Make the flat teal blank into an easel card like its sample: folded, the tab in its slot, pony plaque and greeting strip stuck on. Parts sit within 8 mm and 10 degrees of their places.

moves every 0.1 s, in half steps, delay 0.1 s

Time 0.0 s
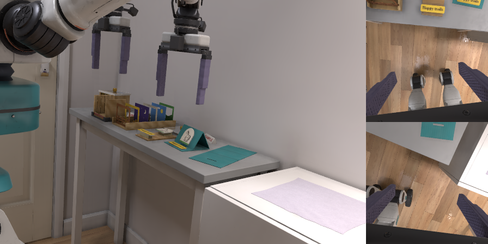C512 R501533491497600508581507442128e491461420 L442530557500600503579502439128e370473578

hold
B500500497
B500500490
B500500481
B500500471
R500500497 L501500499 B500500461
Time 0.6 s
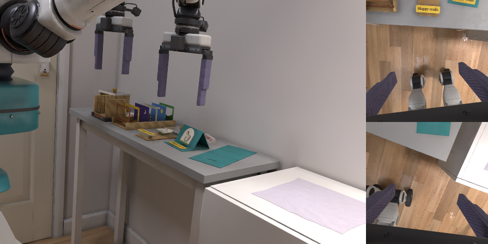C512 R501533486498600508579507439128e490461417 L446530554500600503577502436128e373473578

B500500452
B500500445
B500500439
R501500499 L501500499 B500500433
B500500428
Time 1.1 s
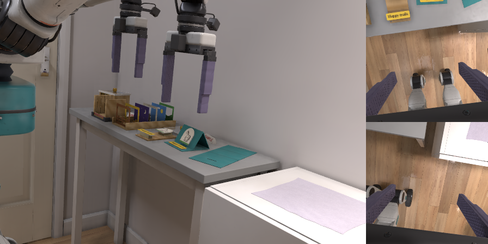C512 R502533459499600509564507424128e478461395 L462530537500600503562502422128e394473576

B500500424
B500500422
B500500421
B500500421
B500500423
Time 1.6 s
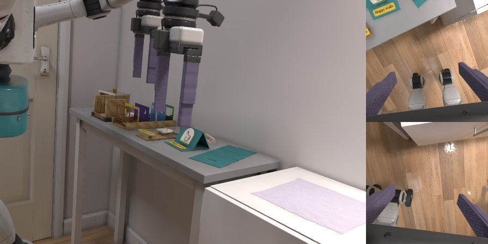C512 R493533420502600509539507408128e452462367 L478530507501600503536502407128e424473564

B500500425
B500500429
B500500434
B500500440
B500500447
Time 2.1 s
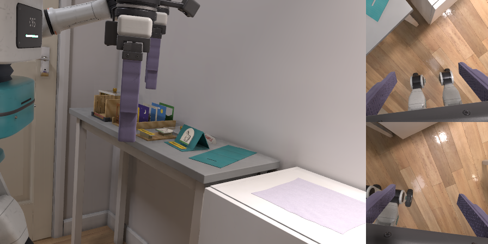C512 R476533389504600508513507401128e420462349 L485530477502600502510502400128e448473546

B500500455
R500500503 B500500464
L500500503 B500500473
B500500482
R501500501 L500500503 B500500492
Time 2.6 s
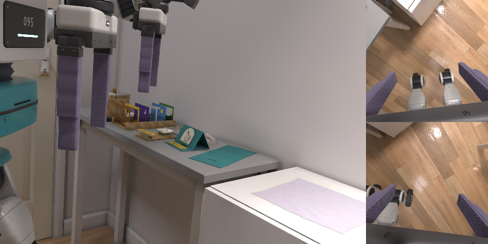C512 R463533375505600507498507400128e400461343 L484530461502600502495502400128e460473533

B505500499
B516500501
B530500500
B542500499
B551500500
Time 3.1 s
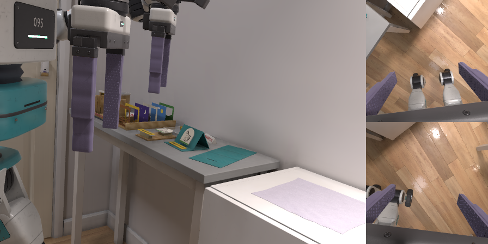C512 R471533374506600507498507400128e405461342 L493530460503600502494502400128e467473532

B557500500
B560500500
B561500500
B558500500
B553500500
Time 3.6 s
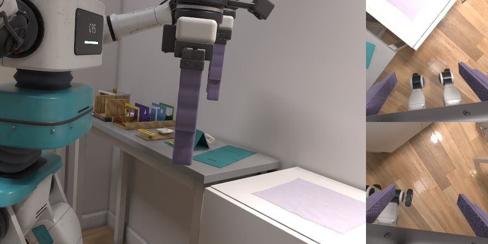C512 R504533372505600507498507400128e437461340 L526530457502600502495502400128e499473530

B544500500
B533500500
B521500500
hold
B500500505
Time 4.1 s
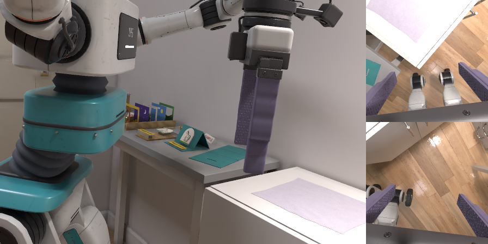C512 R523533371505600507498507400128e459461339 L545531456502600502494502400128e521473528

B499500514
B500500525
R504502501 B500500535
L501500501 B501500543
R500498503 B501500551
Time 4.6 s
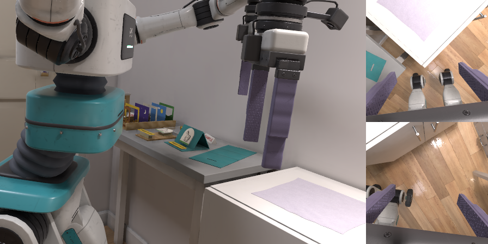C512 R530533379504600507506507400128e467461341 L545530466502600502503502400128e516473534

L500500503 B500500559
B500500566
B500500571
B500500574
B500500577
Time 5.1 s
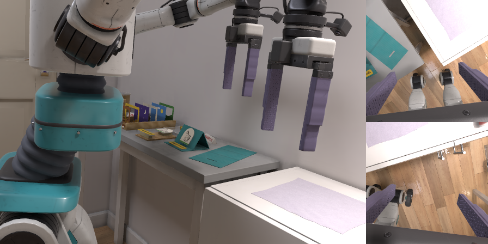C512 R548533406502600508530507405128e496461353 L541530494502600502527502404128e497473552

B500500578
R501500501 B500500578
B500500577
B500500575
B500500570
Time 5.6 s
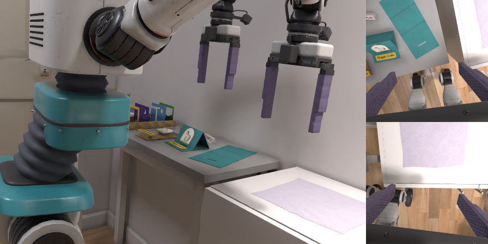C512 R561533444500600508557507418128e526461378 L527530525501600503555502416128e469473568

B500500565
R499500499 B500500559
B500500551
B500500543
R501500499 B500500534
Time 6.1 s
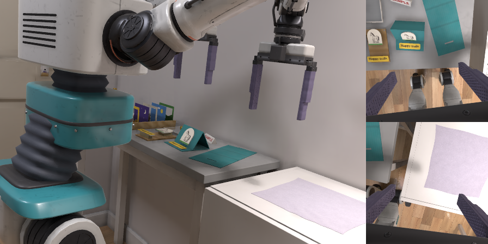C512 R562533474498600508574507433128e544461403 L511530545500600503572502431128e443473574

L501500499 B500500524
R500500497 B500500514
R501500496 L501500499
L501500499
hold
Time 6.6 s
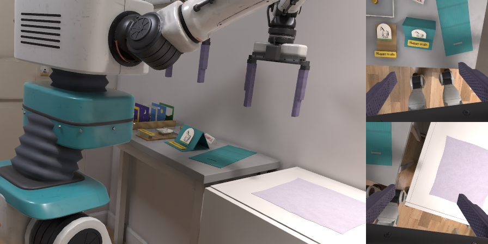C512 R561533481498600508578507438128e549461411 L506530550500600503577502436128e434473575

hold
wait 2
R503500497
R507498493501502499500
R514498489501506499500
R519498482503508497500e493504481
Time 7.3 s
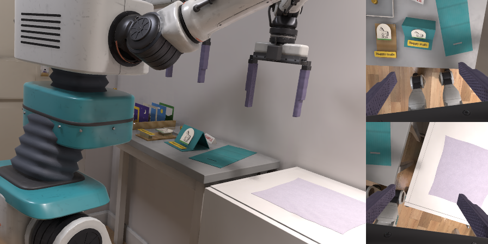C512 R562532481498600509578507438128e549462410 L506530550500600503576502436128e435473574

R523496478504510496500e492506474
R527496474504512496500e492512469
R532498469504514496500e492516466
R532500467506514497500e491520462
R532502464507514496500e489526460
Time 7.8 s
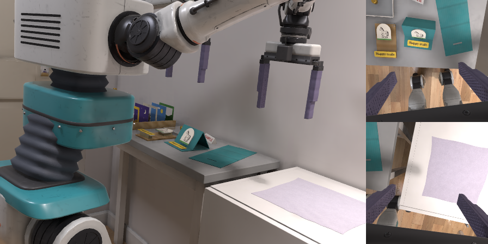C512 R569532474502599513571507430128e547465402 L506530550500600503576502436128e435473574

R530506465509516497500e491534459
R529512467507516499500e494538462
R527516471507514499500e494542465
R522522476508512500500e495548469
R519526485510512502500e499552476
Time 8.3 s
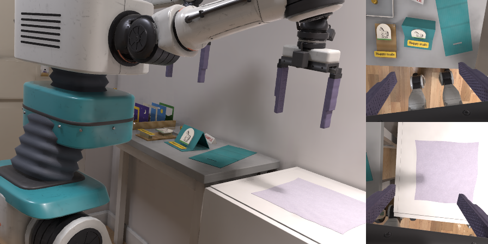C512 R576535465506598520561513422128e545475391 L506530550500600503576502436128e435473574

R514530495510510502500
R508532506510506502500e504562487
R504532518510504502500e510564499
R501532530510500502500e515560507
R496530540508496500500e518560519
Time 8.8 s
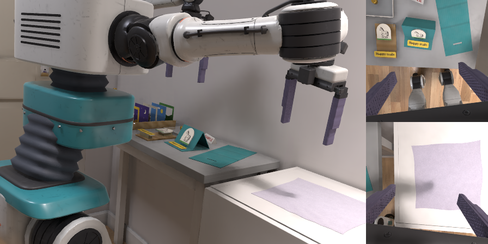C512 R579543465506595530554522419128e546491387 L506530550500600503576502436128e435473574

R493524551507494499500e522556529 Le500498500
R490520562507492499500e525548537
R489512569507488496500e526536544
R486506572504488493500e525530546
R485498573504486490500e526520553
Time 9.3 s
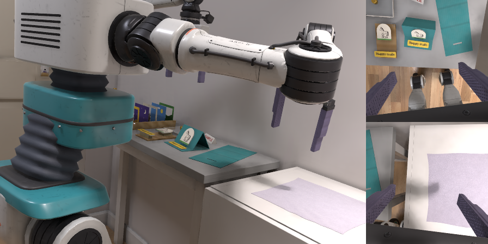C512 R578550480504593537560527425128e552506396 L506530550500600503576502436128e435473574

R485492573504484490500e524514554
R486488572503486489500e523508556
R485484568502486487500e520500553
R483480563502486484500e517492550
R486478558502486484500e516486551
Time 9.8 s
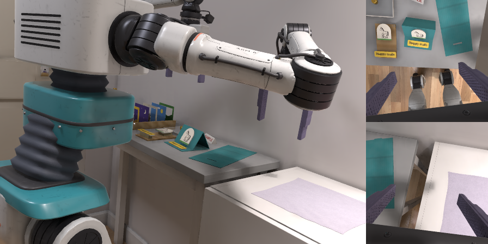C512 R574547499508591540572522435128e558509411 L506530550500600503576502436128e435473574

R488476551500488486500e513482546
R489476544500490486500e511482543
R491478539500490486500e508482534
R492480532500492486500e505482528
R494482525500494489500e504486521
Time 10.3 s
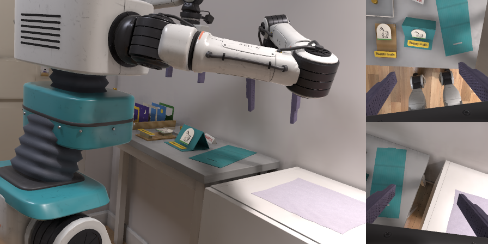C512 R571541513517590541582511443128e562505424 L506530550500600503576502436128e435473574

R495486518500496492500e504488516
R497492514500496494500e503490511
R500494508
R500496503
hold
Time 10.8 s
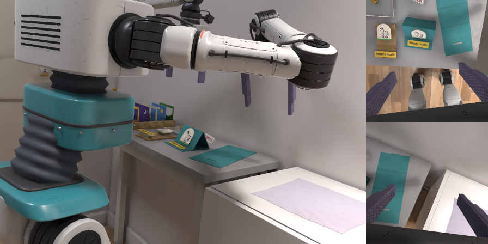C512 R570538518522588542584505447128e562501428 L506530550500600503576502436128e435473574

hold
hold
R496510510499500501500 L501516496502510493460
R491518522497500503500 L502532493503520486460
R488526534493500504500 L503542494505524482460
R488530537493500504500 L504546493506526480500
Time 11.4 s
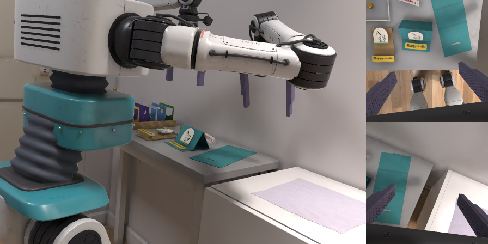C512 R569540520520589541584505447128e563502431 L507534549505600504571499430128e433475576

R488532539493500504500 L504548493506528480460
R487532541493500504500 L503550492505530482460e473526524
R485532542494500506500 L503550492503528480460
R485532542494500506500 L504548490505528479460
R487532541493500504500 L503548489505528479460
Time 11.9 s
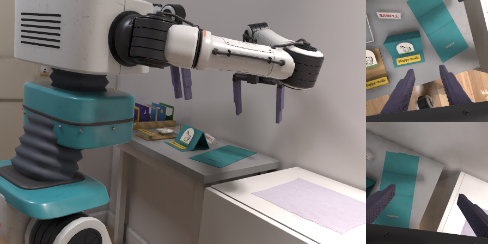C512 R565548531516593534584505446128e562504445 L509546546525597505549491414042e425483583

R487532541493500504500 L503548492505528479478
R487532541494500506500 L503550492506528480500
R486530544494500506500 L503548492506530480500
R488532542493500504500 L504548490505530479500
R487534541493500504500 L503548492505528479500
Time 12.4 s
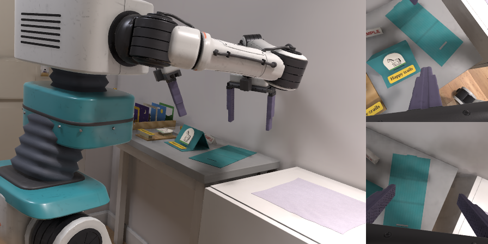C512 R561557543511596527584506446128e558506460 L511559542544590500522490403000e416494588

R487536538496500504500 L502550490506528480500
R488538537496500504500 L503548489506528480500e463538508
R490542532496500504500 L504544490505528479500e463534505
R491542531497500503500 L502540490505528479500
R494538525499500501500 L500532489506528480500
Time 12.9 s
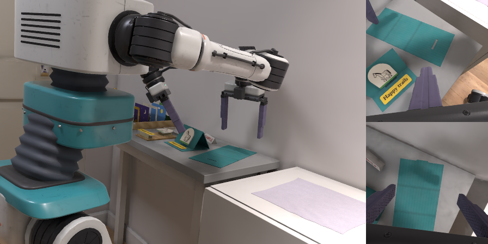C512 R558567553506598521583507445128e552509473 L512571539560579490493493400000e406505590

R494532520 L500522486505528482500
R495526515499500501500 L500514489502522484500
R496520513 L502508493503516489500
R498510507 L500504497502508493500
L499502499
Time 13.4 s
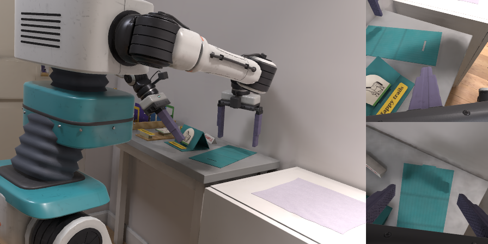C512 R557575559505598519583507445128e547512480 L512576534568570479470500405000e400511590

L499500499500500500500
hold
R501502501499500501500
R503516506493500504500
R505530509486500508500
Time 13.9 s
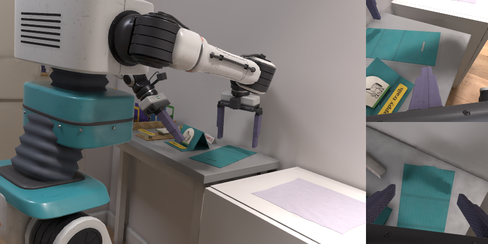C512 R557576559505598519583507445128e547512480 L512576534569569478469501405000e399511590

R504534507487500510500
R503530506490500507500
R501524501
R499518501
R503512500
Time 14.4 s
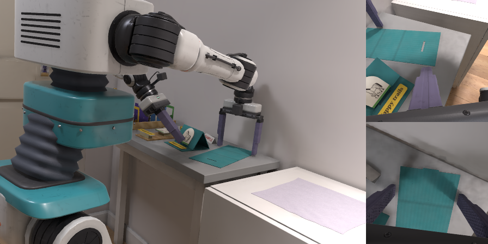C512 R558583561498600509583507445128e537513491 L512576534569569478469501405000e399511590

hold
hold
hold
R501504501500500500483
hold
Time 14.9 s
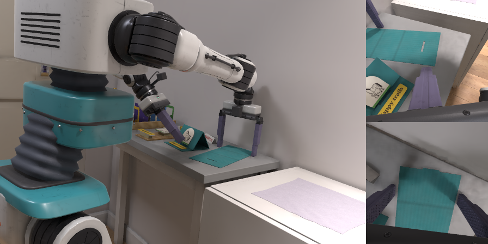C512 R558584561498600509583507445128e537513491 L512576534569569478469501405000e399511590

hold
hold
hold
hold
R501502499504502496500
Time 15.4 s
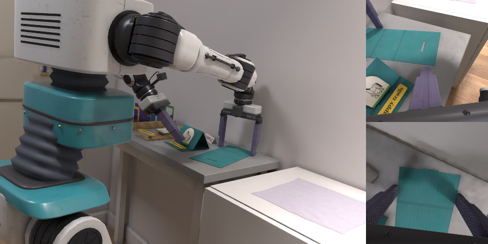C512 R558584561498600509583507445119e537513492 L512576534569569478469501405000e399511590

R503500494513506490500
R506496489520510483500
R506494483523510481500
R505492482524510479500e545518426
R505492482524510479500
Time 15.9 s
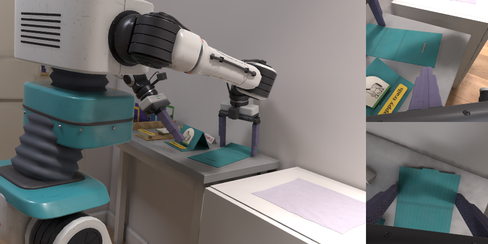C512 R558584558512596524580505440119e548516478 L512576534569569478469501405000e399511590

R505492482524510479500
R505494482523510478500
R505496482522512476500
R503494483522512476500
R502496482522512476500
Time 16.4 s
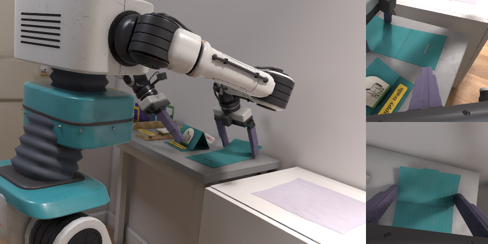C512 R559583553535583543574504432119e555519462 L512576534569569478469501405000e399511590

R503496480520512475500
R503496480520512475500
R505494482522512474500
R499496484517510475500e500498506
R496498487515510478500e508444534
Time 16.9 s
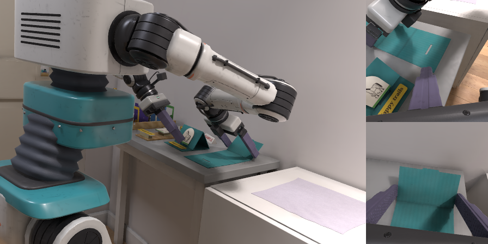C512 R559582547558563552566502425119e555525456 L512576534569569478469501405000e399511590

R500496486515510480500e503410561
R503498486512508483500e495418561
R506500486507508487500e488444551
R509502492499506499500e494462525
R507504499490502513500e504470499
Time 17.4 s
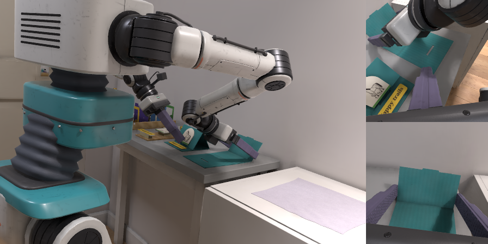C512 R559582544570547554561500421119e555508469 L512576534569569478469501405000e399511590

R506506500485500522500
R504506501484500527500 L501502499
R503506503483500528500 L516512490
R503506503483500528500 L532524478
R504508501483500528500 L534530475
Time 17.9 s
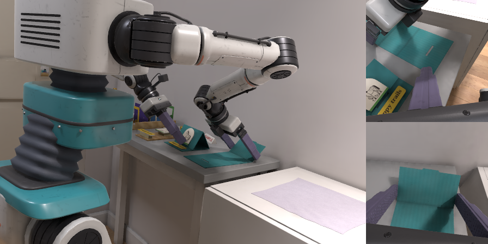C512 R560583545557568545560502420119e556500466 L514578533569569478469501405000e401512590

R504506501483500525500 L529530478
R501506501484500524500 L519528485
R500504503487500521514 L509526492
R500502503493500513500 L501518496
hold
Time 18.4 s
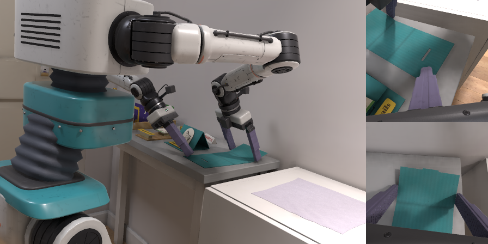C512 R561583545540585534560504420119e557497465 L520585528569569478469501405000e409520587

hold
hold
hold
R503498500
R506482503496500507500
R510464504490500515462
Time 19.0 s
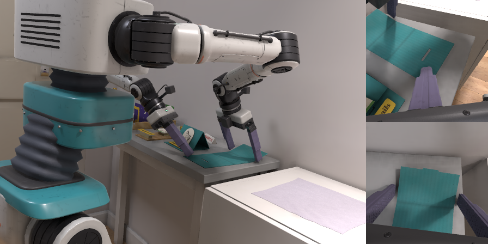C512 R561583545539586533560504420128e557497466 L520585528569569478469501405000e409520587

R517456506487500521500
R524456508484500524500
R542472509484500524500
R559494510485500522500
R559508507488500520500
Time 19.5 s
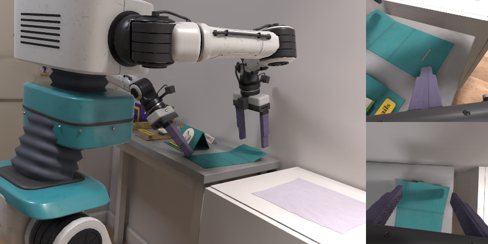C512 R569572548520596521559505419090e555493468 L520585528569569478469501405000e409520587

R547510505493500513500
R527506502497500506500
hold
R504500499
hold
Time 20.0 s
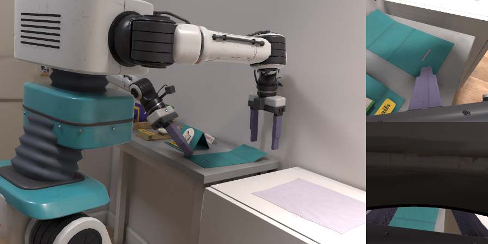C512 R577573549511598516558507419090e552498475 L520585528569569478469501405000e409520587

hold
hold
R501524501
R503546503
R499536501
R494510497
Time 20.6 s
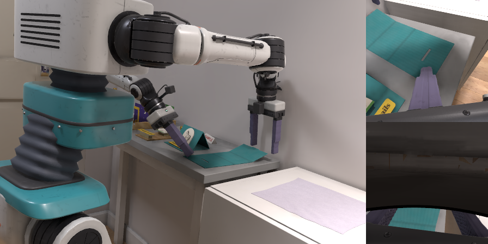C512 R578578549512598516558507419090e551500476 L520585528569569478469501405000e409520587

R492488494500500500500
R492476494
R489472494
R486472491
R485468490
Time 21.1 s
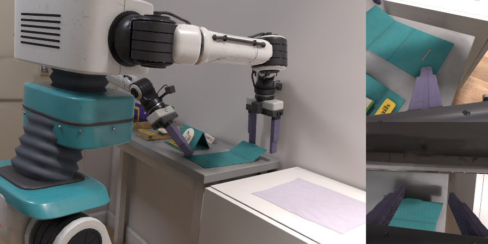C512 R576575547512598516558506419090e553498474 L520585528569569478469501405000e409520587

R480464488499498501500
R472454485497488500500
R466446482496476501500
R461444479494470500500
R454450478493466501500
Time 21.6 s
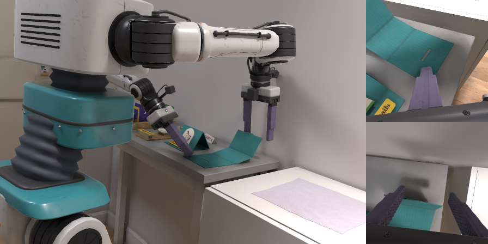C512 R569564544511598516565505424090e555491468 L520585528569569478469501405000e409520587

R447460476493464501500e503470480
R444470476494464503500
R444482476494462503500
R448492478494462503500
R449504482494464503500
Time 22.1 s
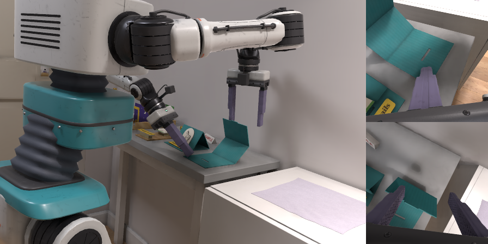C512 R556553537506599514587502451090e557485462 L520585528569569478469501405000e409520587

R452514485494464500500
R455522488494464500500
R459528492494464503500
R466534497496462504500
R470538501497464503496
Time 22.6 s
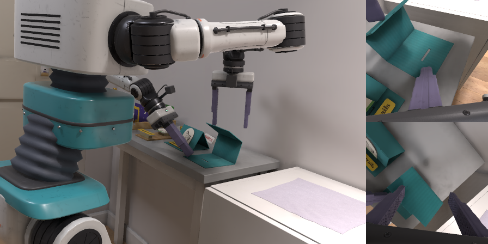C512 R545557534501600510599501483090e557486462 L520585528569569478469501405000e409520587

R474540502497470500500
R479538501497476500486
R477536497499486501500
R477534494500496500482
R477534494e500508503
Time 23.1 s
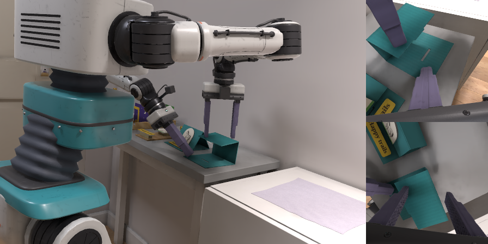C512 R538567534497600507600502509076e557491464 L520585528569569478469501405000e409520587

R479532495e500508503
R487520498e499504504
R492508500
hold
hold
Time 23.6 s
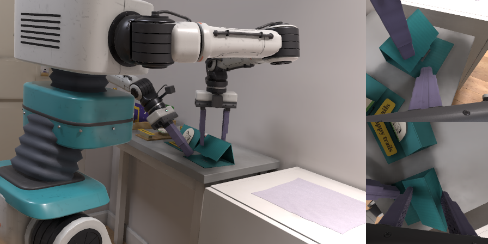C512 R534573533498600507600502509058e556493466 L520585528569569478469501405000e409520587

hold
R499508501
R497516500
R499518499
R501514499
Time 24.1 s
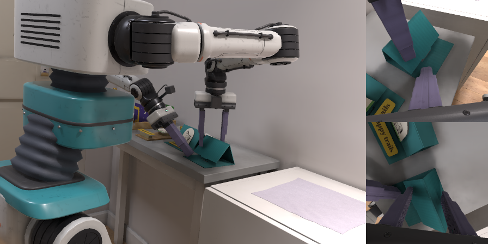C512 R533574533498600507600502509058e556493466 L520585528569569478469501405000e409520587

R503510500
R503510500
R503510500
R503510500
hold
R503506500
R504492499
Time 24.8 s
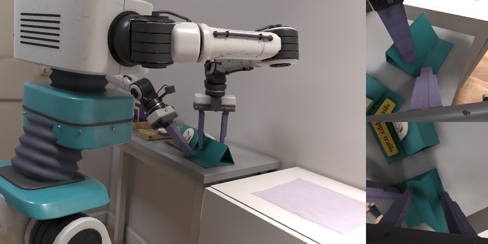C512 R533576533497600507600502510058e556494466 L520585528569569478469501405000e409520587

R504476499
R501476501
R500490500
hold
hold
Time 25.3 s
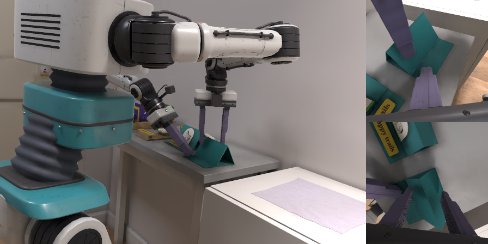C512 R534572532497600507600502509058e556492466 L520585528569569478469501405000e409520587

R503474503499506501500 L493474513498496507500e503464509
R507450504499512501500 L488442528498490513500
R510456504497520503500 L485420542498484518500
R513478502494526506500 L478418549497480525540
R516492502494530506500 L476430556494478528540
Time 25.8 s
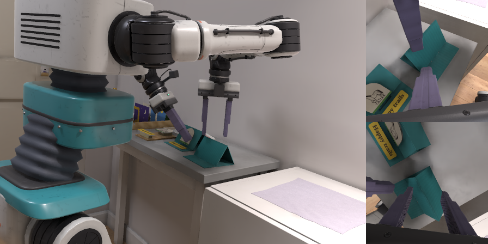C512 R535564533496600506600504497058e556489465 L517573535563576483478497402000e409510589

R516498502494530503500 L473450559494478528540
R516500502494530503500 L472470560495476530540
R516500502494530506500 L473488559495476530536
R517500503494530506500 L475498560495476530500e509474497
R514500503494530506500 L473500562497476528500e509478497
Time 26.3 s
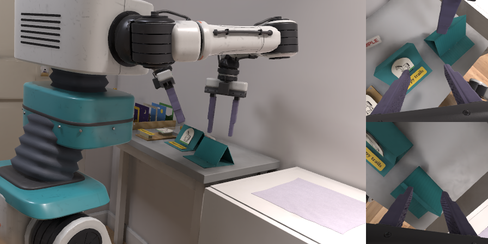C512 R539563533492600501595508468058e555490467 L510565552543590491502488401070e407496590

R516502502494530503500 L475500560497476528500e513480496
R517502500494530503500 L475502560495476530500
R516500502496530504500 L475500560495476530500
R514500503494530506500 L472500560497476528500
R511506500493530504500 L472500560497476528500
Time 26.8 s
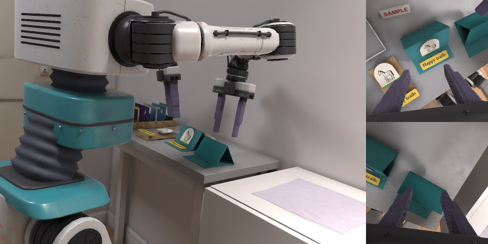C512 R542563534488599499581509442058e555491469 L502566570519598493528488405070e411491589

R508512500494530503500 L475502560497476528500
R503524497496528504500 L475502560497476528500
R497534494496528504500 L473504559497476528500
R494538494496524504500 L476520550497478528500
R494536497497518503500e499510501 L481540541495478527500e550518483
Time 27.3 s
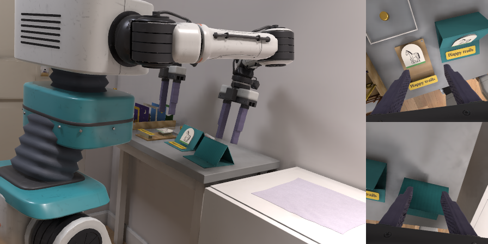C512 R542569533484599497562508422058e555494470 L493567587494599490552495415070e419491587

R494534497499512501500 L487552527497482523500e548526481
R496528499 L493552515500486517500e541528482
R497516497 L497534506
L500510503501498501500
R500500500
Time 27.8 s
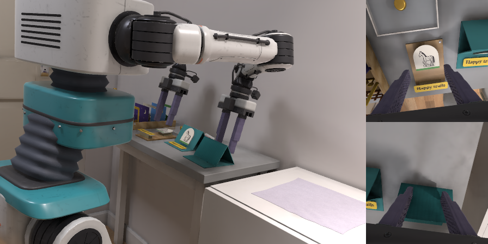C512 R541576533483598498556508417058e555497470 L490579592480597486562501422070e430497582

L501500499
L503502500
L504514501
L506528500
L506528500
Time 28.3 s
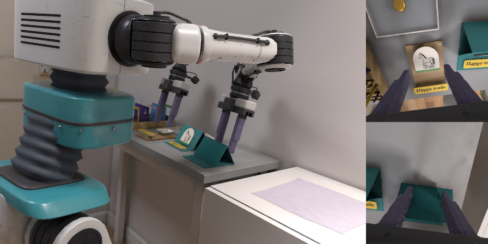C512 R541576533483598498556508418058e555497470 L490581592480597486563502422070e430498582

L504522501
L501518501
L500514500
hold
L500502500
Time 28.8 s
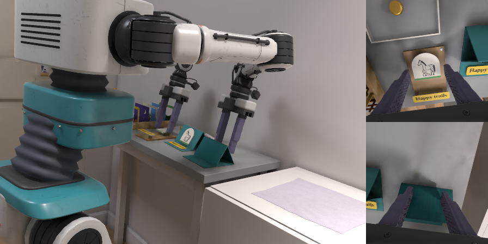C512 R541576533483598498556508418058e555497470 L491586593480597486563502422070e432501581

hold
L500500500500500500478
hold
hold
hold
hold
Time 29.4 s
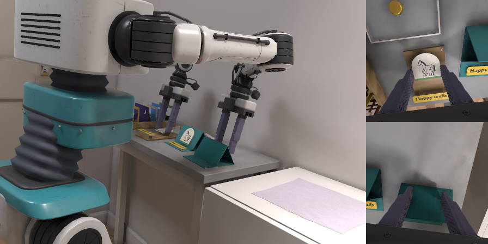C512 R541576533483598498556508418058e555497470 L491586593480597486562502422055e432501581

hold
L500492500
L500478500500500500504
L500466500
L500466500
L500476500
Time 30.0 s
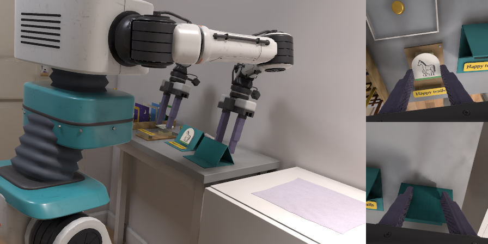C512 R541576533483598498556508418058e555497470 L491581593480597486562502422055e431499582

L499488501
hold
L500500500
hold
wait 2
L509470483506502494500e481474507
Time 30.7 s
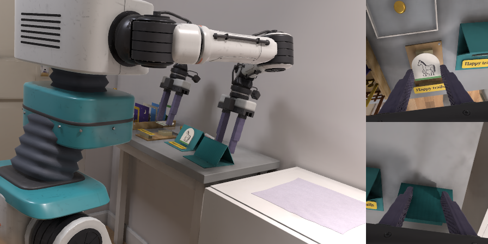C512 R541576533483598498556508418058e555497470 L491579593480597486562502422055e431498582

L519442465512502486500e469450514
L526438447516502479500
L532452430516502473500
L535474421519504471500
L536492416520504469500
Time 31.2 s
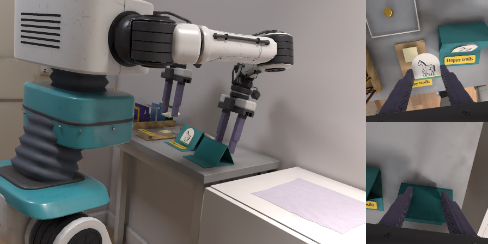C512 R541576533483598498556508418058e555497470 L497566582495600498561502421055e423488585

L536500413520504469500e497480497
L536500416520504469500e513480490
L536502416519504471500e521482488
L536502416519504471500
L536500416520504469500
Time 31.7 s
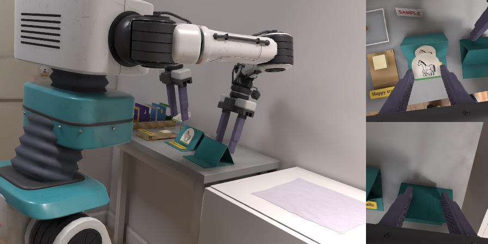C512 R541576533483598498556508418058e555497470 L508564560524595519559501419055e424482583

L537500414520504469500
L540508414520504469500
L544520416520502472500
L548544429515502478500e583534436
L549564447510502485500e569548442
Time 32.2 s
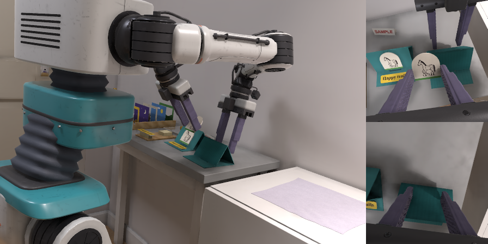C512 R541576533483598498556508418058e555497470 L520565536550579535556502417055e443483571

L542564465504502490500e546552458
L532552478503502494500e530540468
L516528490
L504508499500500500500
hold
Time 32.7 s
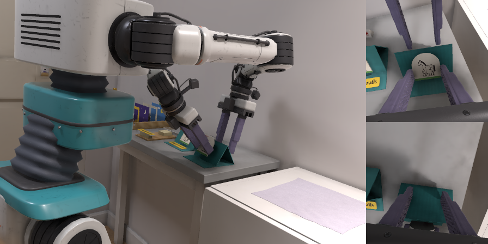C512 R541576533483598498556508418058e555497470 L530578527557572539555502417055e456494560

hold
R494500497 L507512507
R490500496499498501500 L515520513
R492500497 L514516512
L510508507
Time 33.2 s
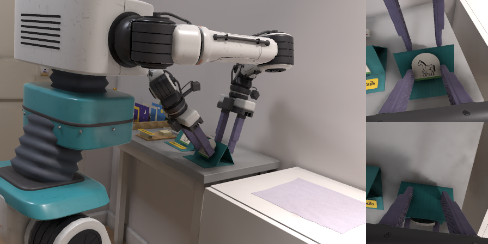C512 R540576532482598497556508418058e555497470 L531580529556573539556502417055e456495560

L507506504
R500500500 L508508506499498501500
hold
L504506504499500501514
L504506504500500500511
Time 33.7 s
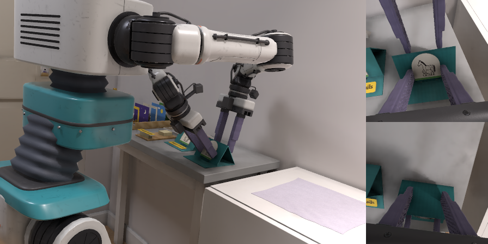C512 R540575532483598497557508418058e555497470 L533581530556573539556501417055e456496560

hold
hold
hold
L501504504
hold
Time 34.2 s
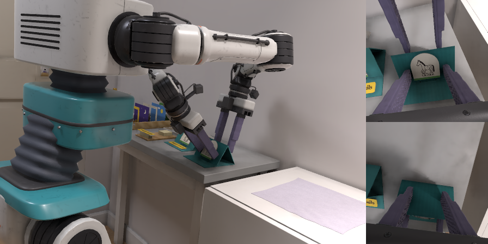C512 R540575532483598497557508418058e555497470 L533581530557573539556502417066e456496560

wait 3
R500494500 L484482498
R504482501 L465458495497498503500e486468517
R509464497 L452438510496498504500e468448533
R510452490 L444434532494498508538e450442549
R513446482503500500500 L438446551491498514500e430450562
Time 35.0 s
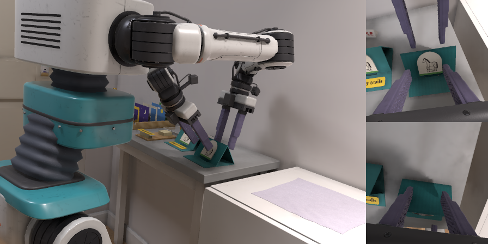C512 R541571532482598497557508418058e555495469 L527573530555574538556501417066e452490564

R515444472507502499500 L434462564487498518500e415460565
R516454459510502499500 L431480572485496522500e408474563
R518464449516500499500 L432492577483496525500e406484555
R519472445518500499500 L432500579481496527500e404490548
R518476444520502500500 L432498579483496525500e409494538
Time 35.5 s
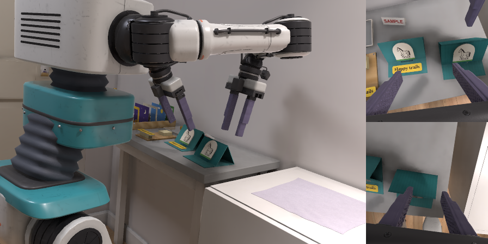C512 R545558523484598506556514419058e560489453 L508566548540587529558501418104e429481580

R518476444520502500500 L432500579483496525500e415500530
R519476442518500499500 L432502579483496525500e422504523
R521476444518500499500 L432500579484496527500
R519476442517502500500 L432504577484496527500
R519478445517502500500 L439524567484496524500
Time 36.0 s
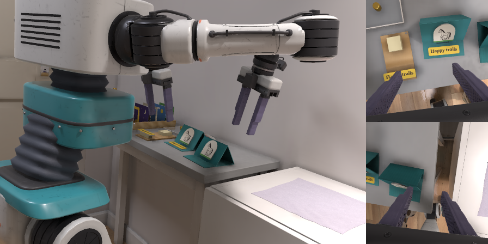C512 R550552507485596525556529422058e562490424 L489567569518597514560500420104e406481588

R516480451517500500500 L451544556487496521500
R513484459513500499500 L468552536491496517500
R510488470508500500500 L486550517496498510500
R505494485504500501500 L497532506499500504500
hold
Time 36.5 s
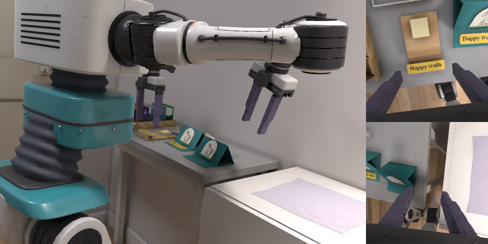C512 R554548494486591539555540427058e556494403 L477578581501600503563501422104e401488590

hold
hold
hold
hold
L500518500e503502500
L499534501e506506500
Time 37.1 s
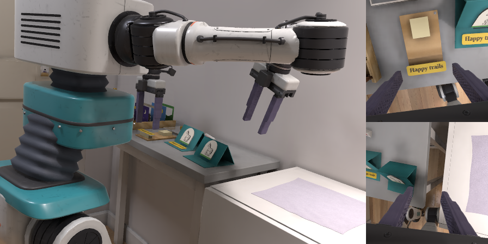C512 R554547494485591539555540427058e555494403 L477580581501600503563502422104e402489590

L499534501e508512500
L500524500
L500512500
hold
hold
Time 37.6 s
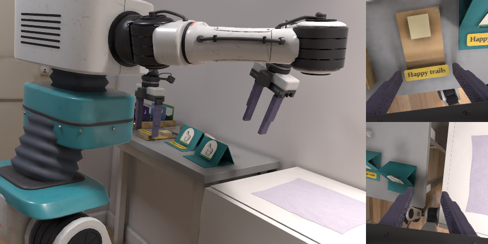C512 R554548494485591539555540427058e555494403 L477586581500600503563502422104e403491590

L500500500500500500478
hold
hold
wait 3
L500492500
L500476500500500500504
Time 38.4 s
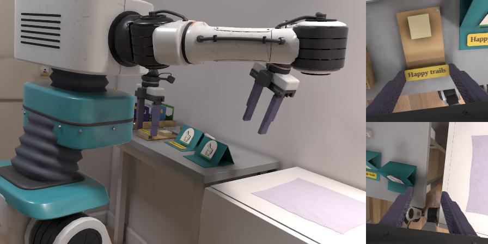C512 R554548494485591539555540427058e555494403 L477586581500600503563502422089e403491590

R501500499 L500466500
L500466500
L500476500
L500488500
hold
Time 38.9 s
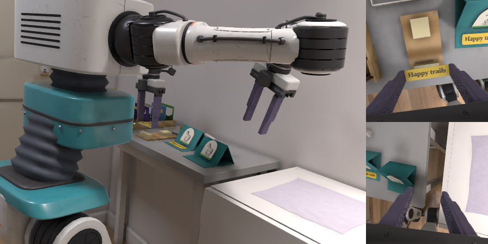C512 R554548493485591539555540427058e555494403 L477579581500600503563502422089e402488590

hold
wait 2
L512474483
L529448464
R500500500 L545448443500502500500e548470487
L557466426500504500500e568476481
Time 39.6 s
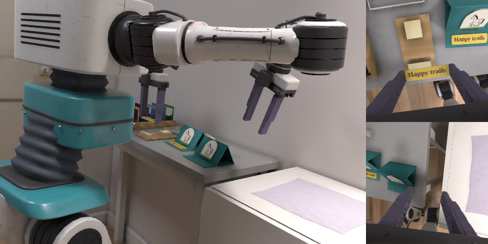C512 R554547493485591539555540427058e555494403 L481571576501600503562502422089e404486590

L562486418500504500500e578488477
L564496413500504500500e581494472
L564500413499504499500e581496466
L564500413499504499500
L567500414499504499500
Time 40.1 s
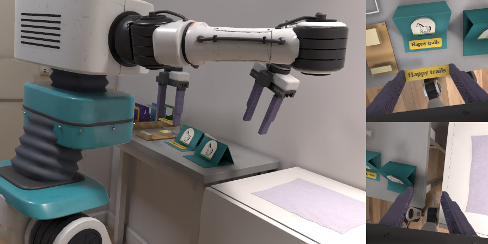C512 R554548494485591539555540427058e555494403 L498568553500600503559502420089e426482582

L567502414499504499500
L564510416499504499500
L562522423500504497500e569512442
L558546436
L549568450501502499500
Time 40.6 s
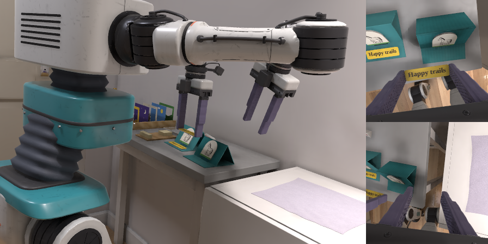C512 R554547494485591539555540427058e555494403 L516572530500600503556502417089e448485568

L537570467
L524556482500502497500
L511530492
L504510499
hold
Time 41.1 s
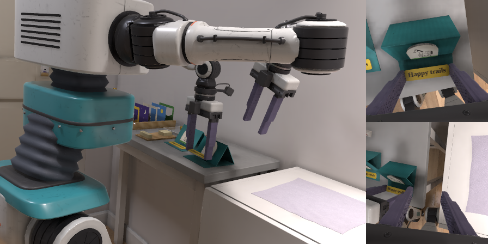C512 R554548494485591539555540427058e555494403 L523586523501600503555502417089e457495558

hold
L500514503
L504526504499500501500
L506524503
L503514503
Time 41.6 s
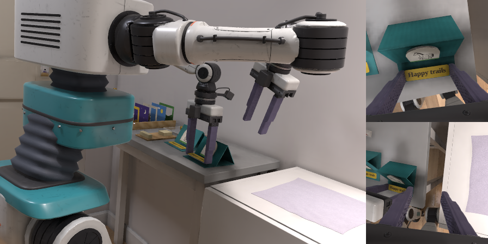C512 R554548494485591539555540427058e555494403 L524589524500600502555502417089e458497558

L501510501
L501508501
L500506500
L500506500500500500514
L499506501500500500510
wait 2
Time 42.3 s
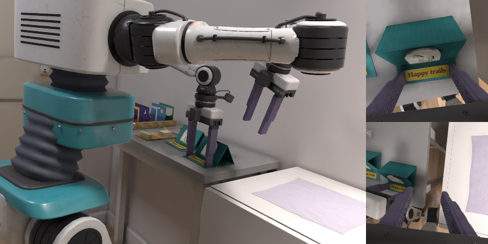C512 R554548493485591539555540427058e555494403 L524591524501600503555502417089e458498557

hold
hold
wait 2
L499504501
L499492501
L499482501500500500461e499482501
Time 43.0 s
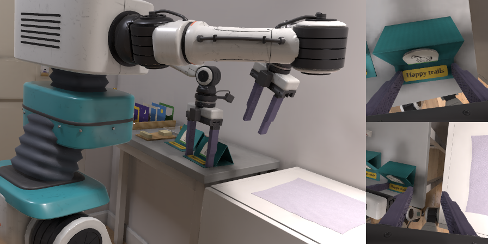C512 R554548493485591539555540427058e555494403 L524591524501600503555502417099e458498557

L500484500
L500494500
hold
hold
L500504500
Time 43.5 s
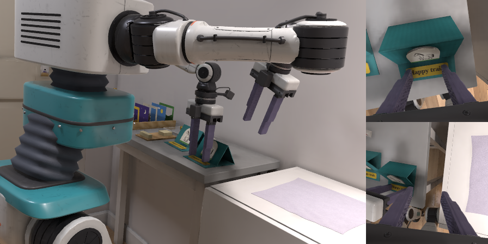C512 R554548494485591539555540427058e555494403 L524588524501600503555502417060e458496558

L500510500
L500512500
L500510500
L500506500
hold
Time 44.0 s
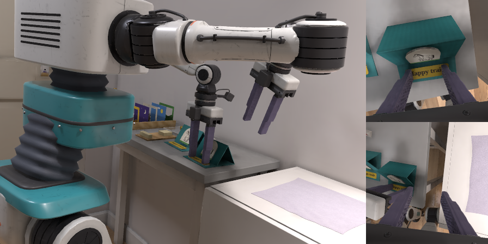C512 R554547493485591539555540427058e555494403 L524590524501600503555502417060e458497557

hold
L500482500
L499456501500500500540
L496434499500500500540
L493424496500500500540
L492422494500500500540e491452503
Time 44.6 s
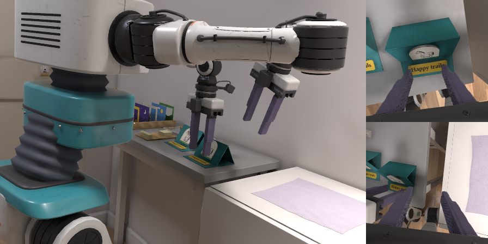C512 R554548494485591539555540427058e555494403 L524582524501600503555502417060e457493559

L492428494499500501540e492454500
L492442494
L494458494
L497478497
hold
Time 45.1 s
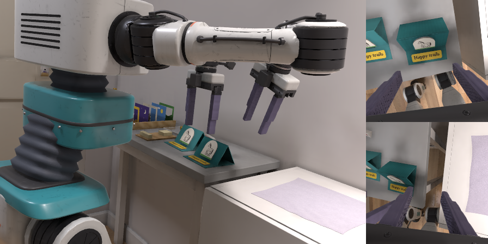C512 R554547494485591539555540427058e555494403 L522564523501600502555502417110e454482559

hold
hold
hold
hold
hold
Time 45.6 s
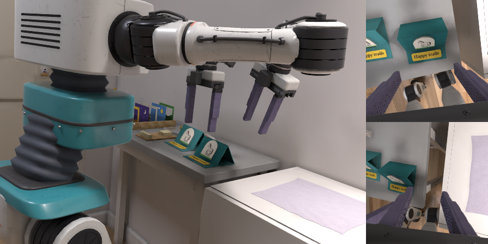C512 R554548494485591539555540427058e555494403 L522563523500600502555502417110e454482559

hold
hold
hold
hold
hold
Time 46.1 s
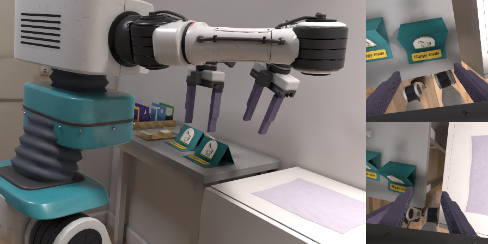C512 R554548494485591539555540427058e555494403 L522563523500600502555502417110e454482559

done
